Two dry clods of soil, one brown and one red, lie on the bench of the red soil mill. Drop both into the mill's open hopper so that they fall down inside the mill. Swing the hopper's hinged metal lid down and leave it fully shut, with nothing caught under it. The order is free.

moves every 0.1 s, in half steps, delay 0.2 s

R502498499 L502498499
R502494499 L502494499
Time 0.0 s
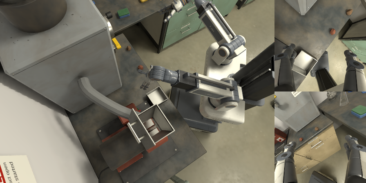C571 R547746483419547466485541590126t500425646i512574647m488574647e611724484 L517745361484593534538474589126t500575645i512426647m488426647e549700339

R502482499e500484500 L502482499e500484500
R502466499e500468500 L502466499e500468500
R502450499e500454500 L502450499e500452500
R502442499e500448500 L502442499e498446501
R500440500e498444501 L500440500e498444501
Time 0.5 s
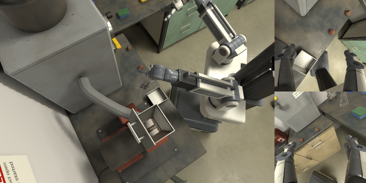C571 R547743483419547465485541590126t500425646i512574647m488574647e611720484 L517742361484593534538474589126t500575645i512426647m488426647e549696339

R500444500e500448500 L502446499e498448501
R501450497e500452500 L502450499e500454500
R501456497e502458499 L501456497e499458498
R502456499e500458500 L501456497e499458498
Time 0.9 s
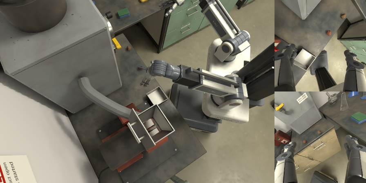C571 R547731483419547465486541590126t500425646i512574647m488574647e611709484 L517730361484593534538474589126t500575645i512426647m488426647e548685339

R502454499e500456500 L502456499e500456500
R502458499e500460500 L502460499e500460500
R502472499e500472500 L502472499e502472499
hold
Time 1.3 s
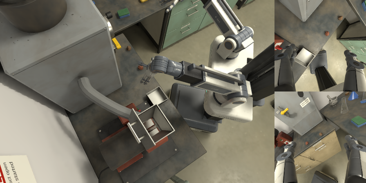C571 R547722483419547465485541590126t500425646i512574647m488574647e611700484 L517721361484593534538474589126t500575645i512426647m488426647e549676339

R502496499
hold
hold
hold
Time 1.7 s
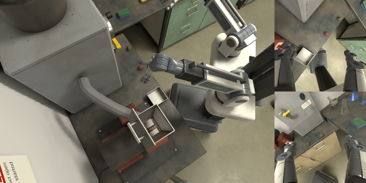C571 R547719483419547465485541590126t500425646i512574647m488574647e611697484 L517718361485593534538474589126t500575645i512426647m488426647e549673339

L497512514499502509500t500494500i500506500m500506500
L492530529497502519500t500488500i500512500m500512500
L488548546494502528500t500488500i500512500m500512500
L486560555491504532500t500490500i500511500m500511500
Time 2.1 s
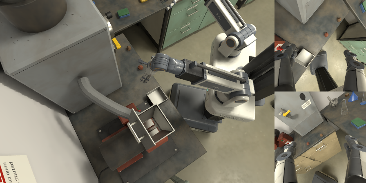C571 R547719483419547466486541590126t500425646i512574647m488574647e611697484 L516720363481592534540476589126t500572646i512429647m488429647e549674339

L485570564490504534500t500493500i500511500m500511500
L483576570488502535500t500495500i500511500m500511500
L482580572488502533500t500495500i500511500m500511500
L480580573487504527500t500494500i500511500m500511500
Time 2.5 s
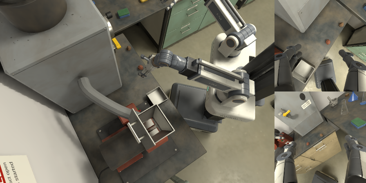C571 R547719483419547466486541590126t500425646i512574647m488574647e611697484 L512733375462588529545490589098t500559646i512444647m488444647e557686350

L477582572490506519500t500493500i500504500m500504500
L478584569496508512500t500492500i500504500m500504500
L492590561501512513500t500491500i500504500m500504500
L508592551503512518500t500497500i500501500m500501500
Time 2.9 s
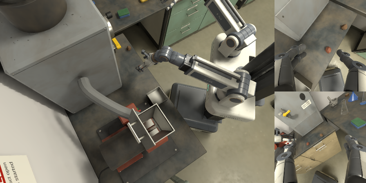C571 R547719483419547466486541590126t500425646i512574647m488574647e611697484 L507750389449583523548505587081t500553646i512454647m488454647e561702364

L516590534504510520500t500497500i500506500m500506500
L513582523504508516500t500500499i500502500m500502500
L503566514504504509500t500497500
L493550509t500496500
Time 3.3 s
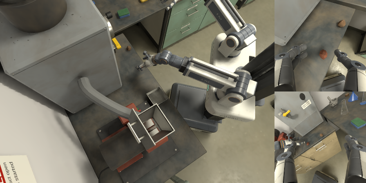C571 R547719483419547466486541590126t500425646i512574647m488574647e611697484 L508769399442576529554510584072t500547646i512457647m488457647e565719370

L493528505501500502500t500493499i500506499m500506499
Lt500498500i500499500m500499500
Li500499500m500499500
hold
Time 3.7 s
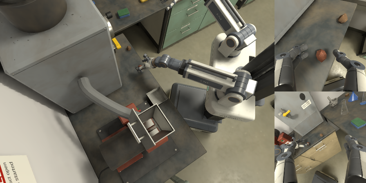C571 R547719483419547465486541590126t500425646i512574647m488574647e611697484 L507778401440574530554511583064t500542645i512460646m488460646e566729371

hold
hold
L501496497
L501494497
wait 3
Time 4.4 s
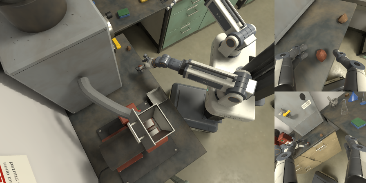C571 R547719483419547465485541590126t500425646i512574647m488574647e611697484 L507777401440574530554510583067t500543646i512458647m488458647e566729371

L500500500t500498500i500501500m500501500
L500504500t500492499i500506499m500506499
L500508500t500498500i500502500m500502500
L501510497t500491499i500508499m500508499
L501510497t500501500i500500501m500500501
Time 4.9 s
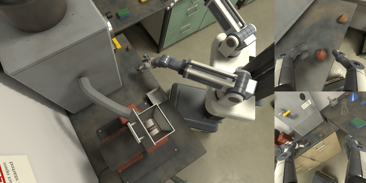C571 R547719483419547465485541590126t500425646i512574647m488574647e611697484 L507778401440574530554510583061t500539645i512461646m488461646e566729371

L501510497
L502510499i500498500m500498500
L502510499i500499500m500499500
L500510500
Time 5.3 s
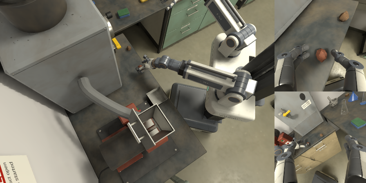C571 R547719483419547465485541590126t500425646i512574647m488574647e611697484 L507781401440574530554510583059t500538645i512462647m488462647e566731371

L500510500
L502510499
L502510499
L501510497
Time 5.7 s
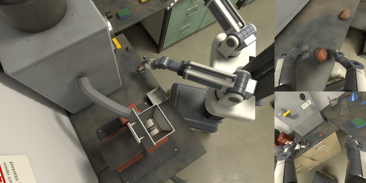C571 R547719483419547465485541590126t500425646i512574647m488574647e611697484 L507783401440574530554510583060t500539645i512462647m488462647e565733371

L501510497
L502510499
L502510499
L502510499
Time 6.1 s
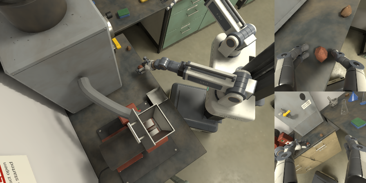C571 R547719483419547465485541590126t500425646i512574647m488574647e611697484 L507786401440574530554510583060t500539645i512462647m488462647e565735371

L501510497
L500510500
L500498500
hold
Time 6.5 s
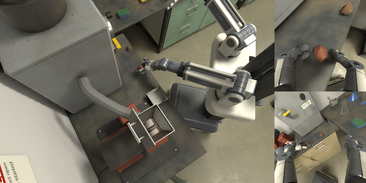C571 R547719483419547465485541590126t500425646i512574647m488574647e611697484 L507788401439574531554510583060t500539645i512462647m488462647e565737371

hold
L501498497
hold
Lt500500501
Lt500494501i500506500m500506500
Lt500488500i500512500m500512500
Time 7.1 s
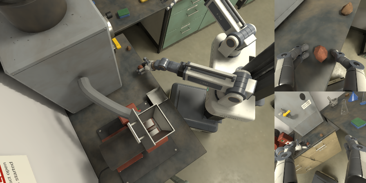C571 R547719483419547465485541590126t500425646i512574647m488574647e611697484 L507788401440574530554510583060t500539645i512462647m488462647e565737371

Lt500488500i500512500m500512500
Lt500487500i500512500m500512500
L500498500t500489500i500511500m500513500
Lt500497499i500503499m500504499
Lt500493497i500505498m500507498
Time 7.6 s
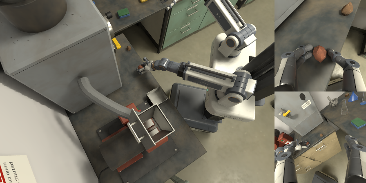C571 R547719483419547465485541590126t500425646i512574647m488574647e611697484 L507787401440574530554511583038t500528646i512473647m488471647e565737371

Lt500487495i500508497m500511496
Lt500486495
Lt500486495i500509497m500512496
Lm500512497
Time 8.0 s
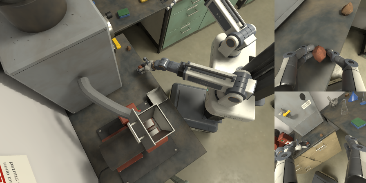C571 R547719483419547465485541590126t500425646i512574647m488574647e611697484 L507787401440574530554511583033t500525645i512477646m488472647e565737371

Lt500486495i500510497m500513497
Lt500490497i500506499m500509498
L501490497
L500466496
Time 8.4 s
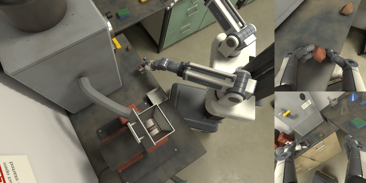C571 R547719483419547465485541590126t500425646i512574647m488574647e611697484 L507787401440574530554511583032t500525645i512478646m488473646e565737371

L497438488499496498500
L497416477498492496500
L495404465500490496500
L493398455500488496500
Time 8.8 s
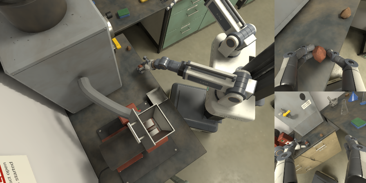C571 R547719483419547465485541590126t500425646i512574647m488574647e611697484 L506781400440574529554510584032t500525645i512477646m488473646e565732370

L493398447500484494500t500488497i500507498m500510498
L493400440498482494500t500486496i500509498m500512498
L497402439500482496500t500485495i500510497m500513497
L498404436500482496500
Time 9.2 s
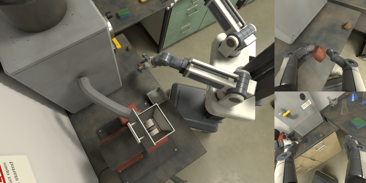C571 R547719483419547465485541590126t500425646i512574647m488574647e611697484 L505762391440577524547509588032t500525645i512477646m488473646e565716366

L501406433501480497500
L504408429499480498500t500485495
L507408428500482500500
L508408430500482500500
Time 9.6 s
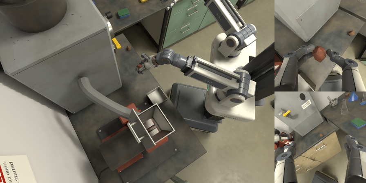C571 R547719483419547465485541590126t500425646i512574647m488574647e611697484 L505742378440578517535507593032t500525645i512478646m488473647e564700360

L510410429501482502500
L511412426501480502500
L512414424501480502500
L514416423501480502500
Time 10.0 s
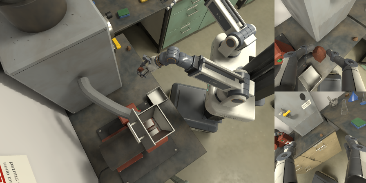C571 R547719483419547465485541590126t500425646i512574647m488574647e611697484 L506724364439578509523507597032t500525645i512478646m488473646e566686352

L513418421501482502500
L515418420501482502500t500487496i500508498m500513497
L515418419501480502500
L516420418501480502500
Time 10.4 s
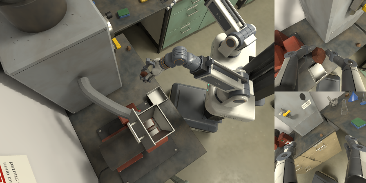C571 R547719483419547465485541590126t500425646i512574647m488574647e611697484 L509707348437578502510506599027t500522645i512480645m488475646e568673343

L515424414501480502500
L518430411501480502500
L518436406501478502500
L521444403501476502500t500488496i500505499m500511497
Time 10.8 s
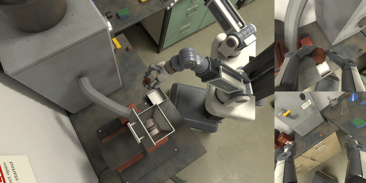C571 R547719483419547465485541590126t500425646i512574647m488574647e611697484 L512691331436577494496505600027t500522645i512481645m488475646e570660334

L521454399501476502500i500506499m500512497
L522468394503476501500
L523482391503476501500t500490497i500505499m500510498
L520500390503476501500t500489496m500511497
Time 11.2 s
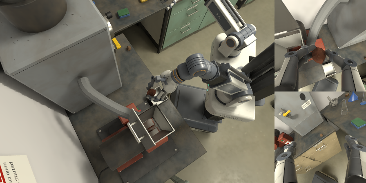C571 R547719483419547465485541590126t500425646i512574647m488574647e611697484 L516679311437576485480503598027t500522645i512481646m488475646e572650322

L516518396503478501500t500490497i500504499m500510498
L505536412501482502500t500489496i500505498m500511497
L496546432501486502500t500487496i500507498m500512497
L490548459500492500500t500486495m500513496
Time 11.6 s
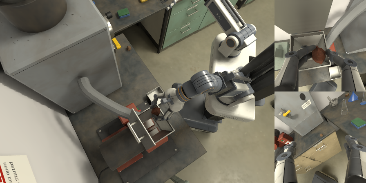C571 R547719483419547465485541590126t500425646i512574647m488574647e611697484 L520679289440576477465500594027t500522645i512481646m488475647e573650308

L488538477t500487496
L494520490t500489496i500506498m500512497
L499506498t500491497i500504499m500510498
hold
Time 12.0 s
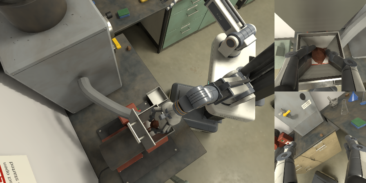C571 R547719483419547465485541590126t500425646i512574647m488574647e611697484 L518689278441576474459500591027t500522645i512481646m488475646e572658302

hold
Lm500510497
hold
hold
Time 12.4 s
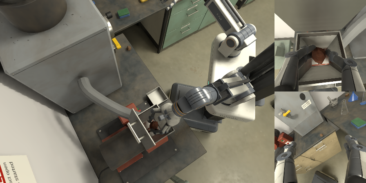C571 R547719483419547466485541590126t500425646i512574647m488574647e611697484 L518690278441576473459500591027t500522645i512480646m488475647e572659302

hold
Lt500494498i500503499m500507498
L503494501t500499500i500501500m500502500
Lt500501500i500499500m500499500
L500492500t500502500i500497500m500497500
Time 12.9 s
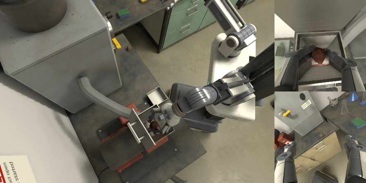C571 R547719483419547466485541590126t500425646i512574647m488574647e611697484 L518690278441576474459500591027t500522645i512480646m488475646e572659302

L500492500t500503500i500496500m500496500
L503488501t500505500i500492500m500495500
L510476513t500514500i500484500m500487500
L516464528498504501500t500517500i500482500m500486500
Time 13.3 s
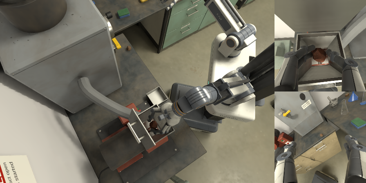C571 R547719483419547466485541590126t500425646i512574647m488574647e611697484 L517689278441576474459500591032t500525645i512478646m488472647e571658302

L514456555498510501500m500490500
L506456578496516502500i500492500
L495466599496520500500
L486482609496522500500
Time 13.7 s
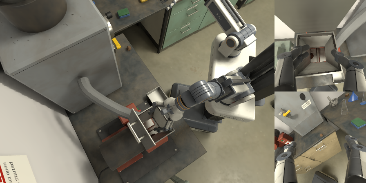C571 R547719483419547466486541590126t500425646i512574647m488574647e611697484 L520682284440576475462501592062t500540645i512462646m488459647e574653306

L480498611496524502500
L480510610496524502500
L479520608498524501500
L481528607498524501500
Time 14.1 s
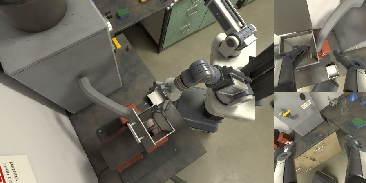C571 R547719483419547466486541590126t500425646i512574647m488574647e611697484 L517678306436575481476504597067t500543645i512459646m488459647e573650320

L480536605499524503500
L481544603499522503500
L481550598499522503500
L483554596501520502500
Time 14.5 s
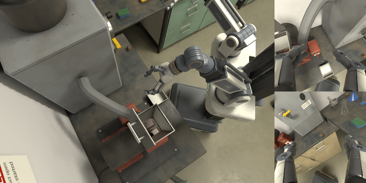C571 R547719483419547466486541590126t500425646i512574647m488574647e611697484 L513684328433574490492506599067t500543645i512459646m488459647e572656334

L483556596501520502500
L484560593501520502500
L483562591499520503500
L483564591501520502500
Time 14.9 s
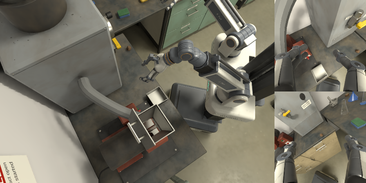C571 R547719483419547466486541590126t500425646i512574647m488574647e611697484 L508695349432573499506507600067t500543645i512459646m488459647e570666345

L482564589501520502500
L484566588501520502500
L483566587501520502500
L483568587500520500500
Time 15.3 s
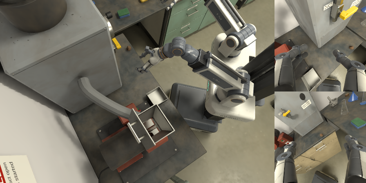C571 R547719483419547466486541590126t500425646i512574647m488574647e611697484 L505709368431572508519508598067t500543645i512459646m488459647e567677356

L481568587500518500500
L481568587501518502500
L483568585501520502500
L483570585501520502500
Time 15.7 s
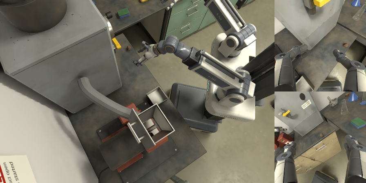C571 R547719483419547466486541590126t500425646i512574647m488574647e611697484 L501723386433572516532509594067t500543645i512459646m488459647e563688366

L483570585501518502500
L480570584499518503500
L480570584499518503500
L482572583501518502500
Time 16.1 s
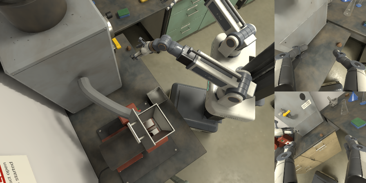C571 R547719483419547466486541590126t500425646i512574647m488574647e611697484 L497738404434571525544509589067t500543645i512459646m488459647e558700377

L481572581501518502500
L481572581501518502500
L478574578501518502500
L478576574501516502500
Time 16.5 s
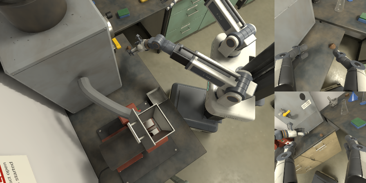C571 R547719483419547466486541590126t500425646i512574647m488574647e611697484 L493753422437570533555510583067t500543645i512459646m488459647e552712388

L479574565500514500500
L478566552500510500500
L481554538500506500500
L484542524501504502500
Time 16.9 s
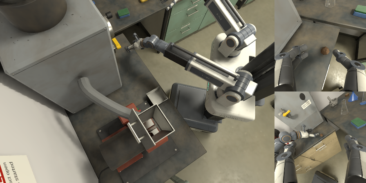C571 R547719483419547466486541590126t500425646i512574647m488574647e611697484 L488769438440570539563511576067t500543645i512459646m488459647e545725399

L491524510
hold
hold
hold
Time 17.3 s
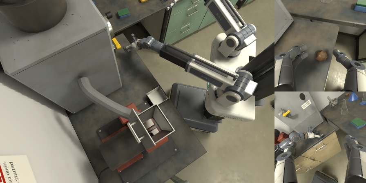C571 R547719483419547465486541590126t500425646i512574647m488574647e611697484 L484779444441570541566512574067t500543645i512459646m488459647e540733404

L502498499
hold
L502500499t500498500i500501500m500501500
L504504498t500492500i500506500m500506500
L504508500t500498500i500502500m500502500
L504508500t500492499i500507499m500507499
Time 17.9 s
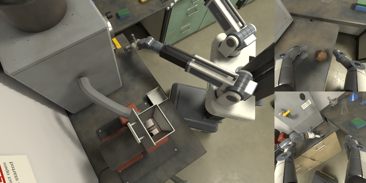C571 R547719483419547465486541590126t500425646i512574647m488574647e611697484 L484779444441570541566511574067t500543645i512459646m488459647e540733404

L502508499t500501500i500500501m500501500
L501508497i500500501m500499500
L501510497m500498500
L501510497i500499500
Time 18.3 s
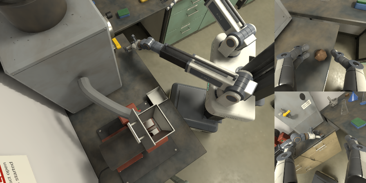C571 R547719483419547465485541590126t500425646i512574647m488574647e611697484 L485781444441570541566511574055t500536645i512464646m488464646e541735404

L502510499
L502510499
L502510499
L501508497
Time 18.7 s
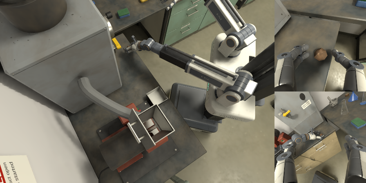C571 R547719483419547465486541590126t500425646i512574647m488574647e611697484 L485784444441570541566511574060t500539645i512462647m488462646e541737404

L501508497
L501508497
L502510499
L502510499
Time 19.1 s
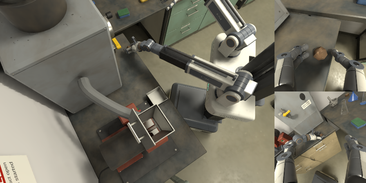C571 R547719483419547465485541590126t500425646i512574647m488574647e611697484 L485786444441570541566511574060t500539645i512462647m488462646e541739404

L502510499
L502496499
L501496497
hold
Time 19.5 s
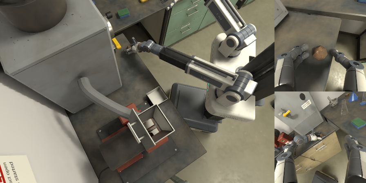C571 R547719483419547465485541590126t500425646i512574647m488574647e611697484 L485788444441569541566512574060t500539645i512462647m488462646e541741404

hold
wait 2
Lt500497500i500503500m500503500
Lt500488500i500512500m500512500
hold
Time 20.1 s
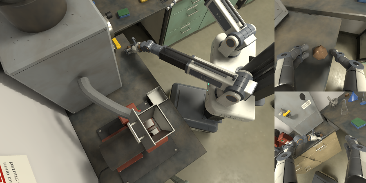C571 R547719483419547465485541590126t500425646i512574647m488574647e611697484 L485788444441570541566512574060t500539645i512462647m488462646e541741404

Lt500501500i500512500m500512500
Lt500502499i500513499m500512500
Li500506499m500512500
Li500506500m500505500
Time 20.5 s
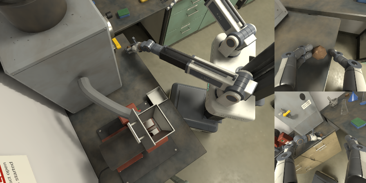C571 R547719483419547465485541590126t500425646i512574647m488574647e611697484 L485787444441570541566512574047t500536646i512474647m488471647e541741404

Li500503500m500506500
Lt500497500i500501500m500503499
Lt500491499i500505498m500508498
Lt500485497i500509496m500512496
Lt500484497i500511496m500514496
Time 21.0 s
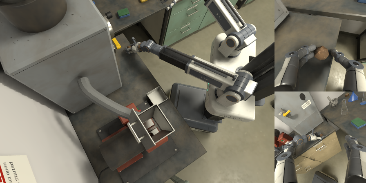C571 R547719483419547465485541590126t500425646i512574647m488574647e611697484 L485787444441569541566512574042t500538645i512481647m488476647e541740404

Lt500487497i500510497m500513496
Li500509498
Lt500488497i500509498m500513497
hold
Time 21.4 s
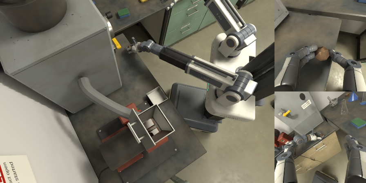C571 R547719483419547465485541590126t500425646i512574647m488574647e611697484 L485787444441570541566512574030t500530644i512485645m488480646e541740404

Lt500487497
hold
hold
L502474495
L505444485501496497500
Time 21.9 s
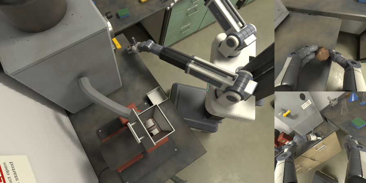C571 R547719483419547465485541590126t500425646i512574647m488574647e611697484 L485787444441570541566512574029t500530645i512485645m488481646e541740404

L510418466502492499500
L516410448500490500500t500491498i500505498m500508497
L519408434501486497500
L519408425501484497500m500509497
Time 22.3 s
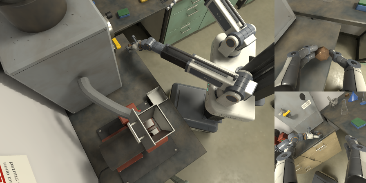C571 R547719483419547465485541590126t500425646i512574647m488574647e611697484 L486776439440570539563511577029t500530645i512486645m488481646e542733401

L521412418501482497500t500489497i500507498m500510497
L522416416502482499500t500487497i500508498m500511497
L523420413502482499500t500486496m500512496
L522422411499482498500t500485496i500509497m500513496
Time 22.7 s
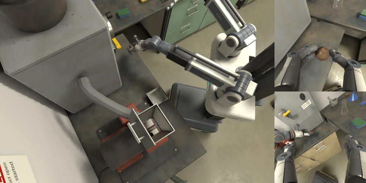C571 R547719483419547465485541590126t500425646i512574647m488574647e611697484 L490758424437571533555509583030t500531645i512486645m488481646e548717391

L523422413499482498500
L523422413501480497500
L524424410501480497500
L523424409502482499500
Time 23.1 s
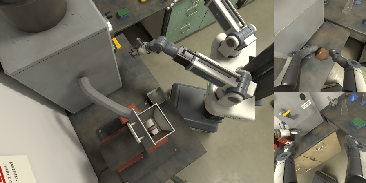C571 R547719483419547465485541590126t500425646i512574647m488574647e611697484 L495743406435571526544508589029t500530645i512486646m488482646e555705379

L523424409500482500500
L522424409499480498500
L522424409501480497500
L522426409501480497500
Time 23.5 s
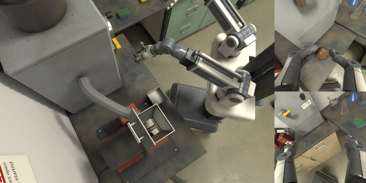C571 R547719483419547465485541590126t500425646i512574647m488574647e611697484 L499727387432572517532507595029t500530645i512486646m488482646e562693368

L523426409502482499500
L523426409500482500500
L523428407499480498500
L521428407499480498500
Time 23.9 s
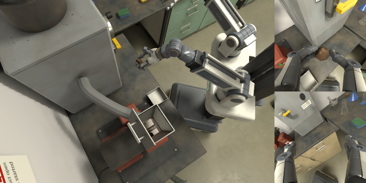C571 R547719483419547465485541590126t500425646i512574647m488574647e611697484 L504712368431572510519505598029t500530645i512486646m488482646e566681357

L521428407501480497500
L522430405501480497500
L523432402501480497500
L523436402500480500500
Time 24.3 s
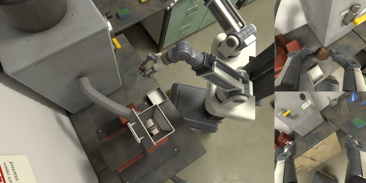C571 R547719483419547465485541590126t500425646i512574647m488574647e611697484 L508698349432573501506504600029t500530645i512486646m488482646e570670346

L522440400500480500500
L523444398501478497500
L524450393501478497500
L523456391501478497500
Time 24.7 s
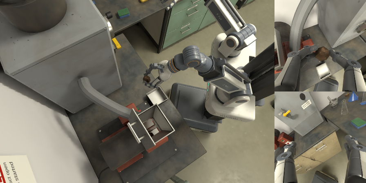C571 R547719483419547465485541590126t500425646i512574647m488574647e611697484 L513686329433574492492503600029t500530645i512486646m488482646e572659335

L524468389502476499500
L523478387502476499500
L521496386502476499500
L515512388503476497500
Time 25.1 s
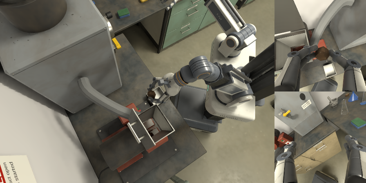C571 R547719483419547465485541590126t500425646i512574647m488574647e611697484 L518678306436575483476502597029t500530645i512486646m488482646e574651322

L508530402501480497500t500487497i500508497m500511496
L498542421502484499500t500485496i500509497m500513496
L490548448500490500500
L488542470
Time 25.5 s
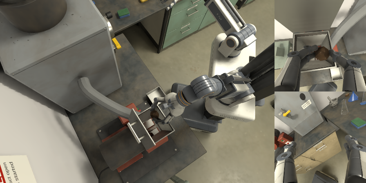C571 R547719483419547465485541590126t500425646i512574647m488574647e611697484 L520682285440576475462500593029t500531645i512486646m488482646e574651308

L493526488
Lt500490498i500505498m500509497
L500498500
hold
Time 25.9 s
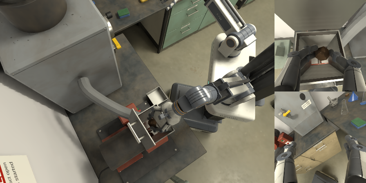C571 R547719483419547465485541590126t500425646i512574647m488574647e611697484 L518690279441577474459500591029t500530645i512486646m488482647e572658303

Lt500492499i500504499m500507498
Lt500497500i500501500m500502500
L502494499t500501500i500499500m500499500
L502492499t500502500i500498500m500498500
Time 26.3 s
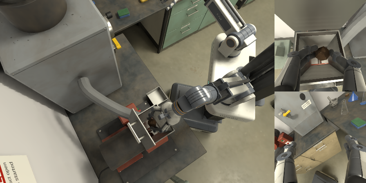C571 R547719483419547466485541590126t500425646i512574647m488574647e611697484 L518690279441576474459500591030t500531645i512486646m488482647e572659303

L502492499t500503500i500497500m500497500
L503492501t500504500i500495500m500496500
L503488501t500506500i500484501m500487500
L509476505500498500500t500503500i500485501
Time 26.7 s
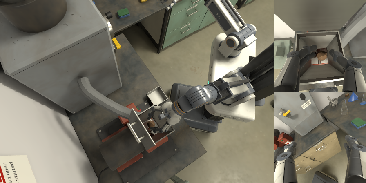C571 R547719483419547466485541590126t500425646i512574647m488574647e611697484 L518689279441576474459500591035t500534645i512484646m488479647e572658303

L513460512500496500500t500499500i500487500
L510438520499492503500t500497500
L497420525496486506500t500497500i500497500
L477412533492478507500
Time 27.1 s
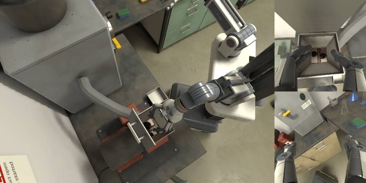C571 R547719483419547466485541590126t500425646i512574647m488574647e611697484 L519683281442576472458500591051t500537645i512469647m488468647e572654304

L460410535490472508500
L448410536489470511500
L444412531489470511500
L443412519489476509500
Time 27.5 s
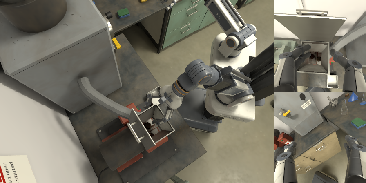C571 R547719483419547466486541590126t500425646i512574647m488574647e611697484 L514665287443572459443502582050t500534645i512467647m488467647e567641314

L441414502490486506500
L439420477491498504500
L440434458495508504500
L450472436500518504500
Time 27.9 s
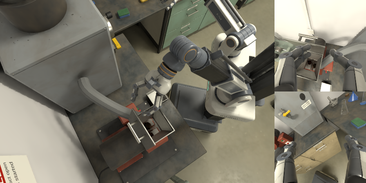C571 R547719483419547466486541590126t500425646i512574647m488574647e611697484 L502647290447565446432505573050t500534645i512467647m488467647e553628324

L463510424504526505500
L472538431506522504500
L472548447506516504500
L471544464
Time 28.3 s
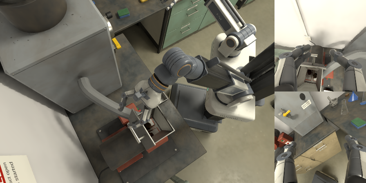C571 R547719483419547465485541590126t500425646i512574647m488574647e611697484 L492644277439564454442503581050t500534645i512467647m488467647e546621311

L474534474501504502500
L486516486
hold
hold
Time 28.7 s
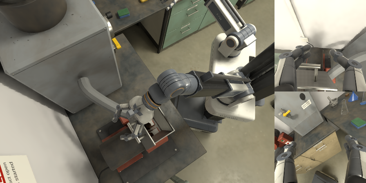C571 R547719483419547465485541590126t500425646i512574647m488574647e611697484 L486652270436564459446500584050t500534645i512467647m488467647e543629301

hold
L500498500
hold
L509502505
L525506514
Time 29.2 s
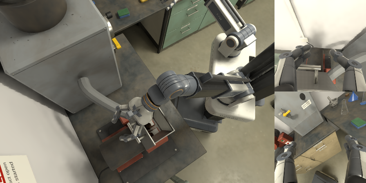C571 R547719483419547465485541590126t500425646i512574647m488574647e611697484 L485653270435564459446500584050t500534645i512467647m488467647e543630300

L537510522502502499500
L542510524
L548510528501502497500
L554516532503504497500
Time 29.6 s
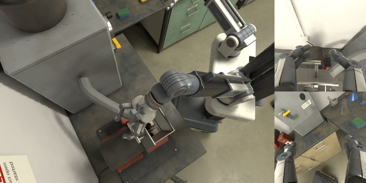C571 R547719483419547466486541590126t500425646i512574647m488574647e611697484 L489654272435564459447500585050t500534645i512467647m488467647e547631302

L560522536503504497500
L563530537503504497500
L560538536502504495500
L555542534502506495500
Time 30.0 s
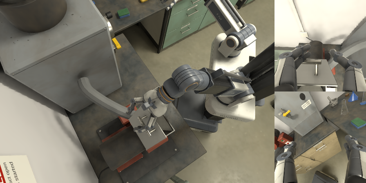C571 R547719483419547466486541590126t500425646i512574647m488574647e611697484 L499657279435566461449500586050t500534645i512467647m488467647e556634307

L549546530503506497500
L539546523503504497500m500500499
L531544518503502497500
L523540514503502497500
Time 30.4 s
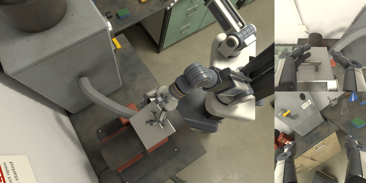C571 R547719483419547465485541590126t500425646i512574647m488574647e611697484 L511666286436568465452501588050t500534645i512467647m488467647e567642312

L520534511
L514528507501502497500
L510518504
Lm500500501
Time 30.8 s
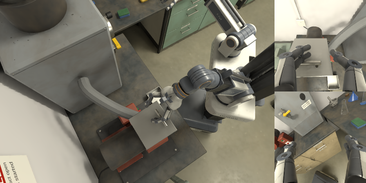C571 R547719483419547466485541590126t500425646i512574647m488574647e611697484 L516675289436570467454500589050t500534645i512467647m488467646e572650314

L502500499
hold
hold
L502500499
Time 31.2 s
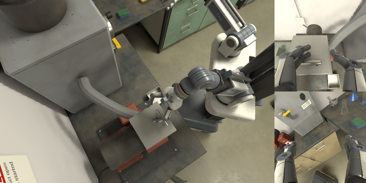C571 R547719483419547466485541590126t500425646i512574647m488574647e611697484 L517677290437570467454500589050t500534645i512467647m488467647e573652314

L503504501
L504506500500502500500
L504506500
L504504500
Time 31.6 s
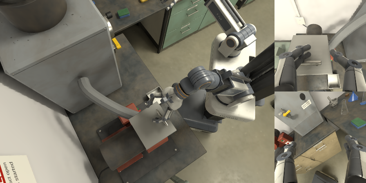C571 R547719483419547465485541590126t500425646i512574647m488574647e611697484 L517678290437570467454500589050t500534645i512467647m488467647e573652314

L503504501
hold
L502502499
L502502499
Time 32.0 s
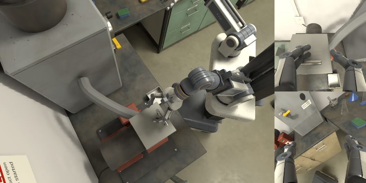C571 R547719483419547466485541590126t500425646i512574647m488574647e611697484 L517679290437570468455500589050t500534645i512467647m488467647e574653315

L503502501502500499500
L503502501
L502502499
L502502499
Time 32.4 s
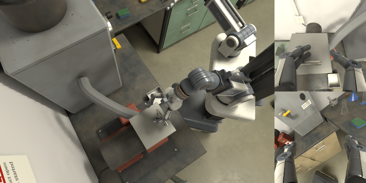C571 R547719483419547466485541590126t500425646i512574647m488574647e611697484 L518680290437571468455500589050t500534645i512467647m488467647e574654315

L502502499
L502502499
L502502499
L502502499
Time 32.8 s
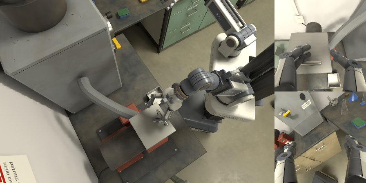C571 R547719483419547466485541590126t500425646i512574647m488574647e611697484 L518681290437571468455500589050t500534645i512467647m488467647e574655314

L502502499
L502504499
L502504499
L502504499
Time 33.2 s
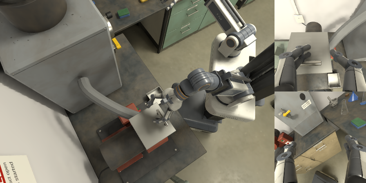C571 R547719483419547466485541590126t500425646i512574647m488574647e611697484 L518682290437571468455500589050t500534645i512467647m488467647e574655314

L502498499
hold
hold
Lm500500499
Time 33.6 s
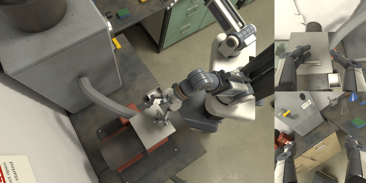C571 R547719483419547466485541590126t500425646i512574647m488574647e611697484 L518682290437571468455500589050t500534645i512467647m488467647e574656314

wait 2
L506484483500498500500t500506500i500493500m500492500
L512470461500496500500t500509500i500491500m500488500
L524470436500492500500t500508500
L537482420499488498500m500495500
L553492412499484498500m500500501
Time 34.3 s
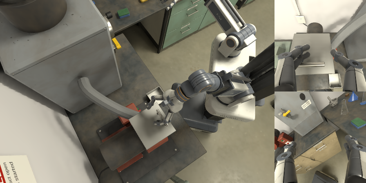C571 R547719483419547465485541590126t500425646i512574647m488574647e611697484 L519679287438571467454500589059t500538646i512463647m488462646e574653312

L564496412502480499500
L571500415504478498500m500501500
L574504421503478497500
L577510424502480495500
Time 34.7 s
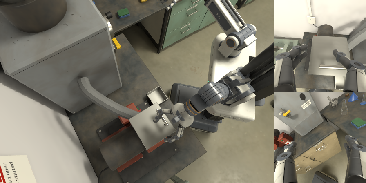C571 R547719483419547465485541590126t500425646i512574647m488574647e611697484 L528677270442572462445500584067t500543645i512458647m488457647e580651301

L577512428502480495500
L571512435503482497500
L562512445503484497500
L551510456502488495500
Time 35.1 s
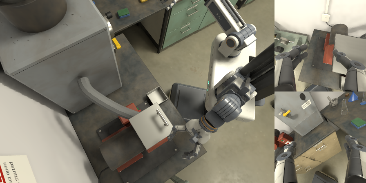C571 R547719483419547465485541590126t500425646i512574647m488574647e611697484 L544679254449574456434500575067t500543645i512458647m488458646e588652291

L540508466502490495500
L522504480
hold
L502498499
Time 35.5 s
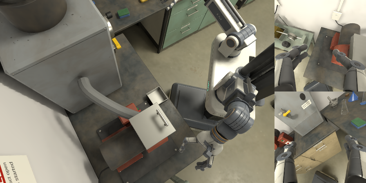C571 R547719483419547465485541590126t500425646i512574647m488574647e611697484 L554682244455576453428500569067t500543645i512458647m488458646e594653285

hold
hold
hold
hold
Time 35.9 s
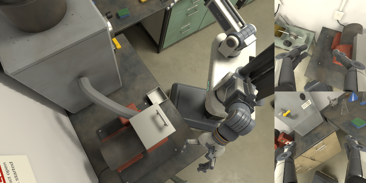C571 R547719483419547466485541590126t500425646i512574647m488574647e611697484 L555682243456577453427500568067t500543645i512458647m488458646e595653284

hold
hold
hold
hold
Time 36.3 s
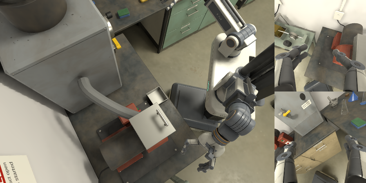C571 R547719483419547466485541590126t500425646i512574647m488574647e611697484 L555682243456577453427500568067t500543645i512458647m488458646e595653285

done
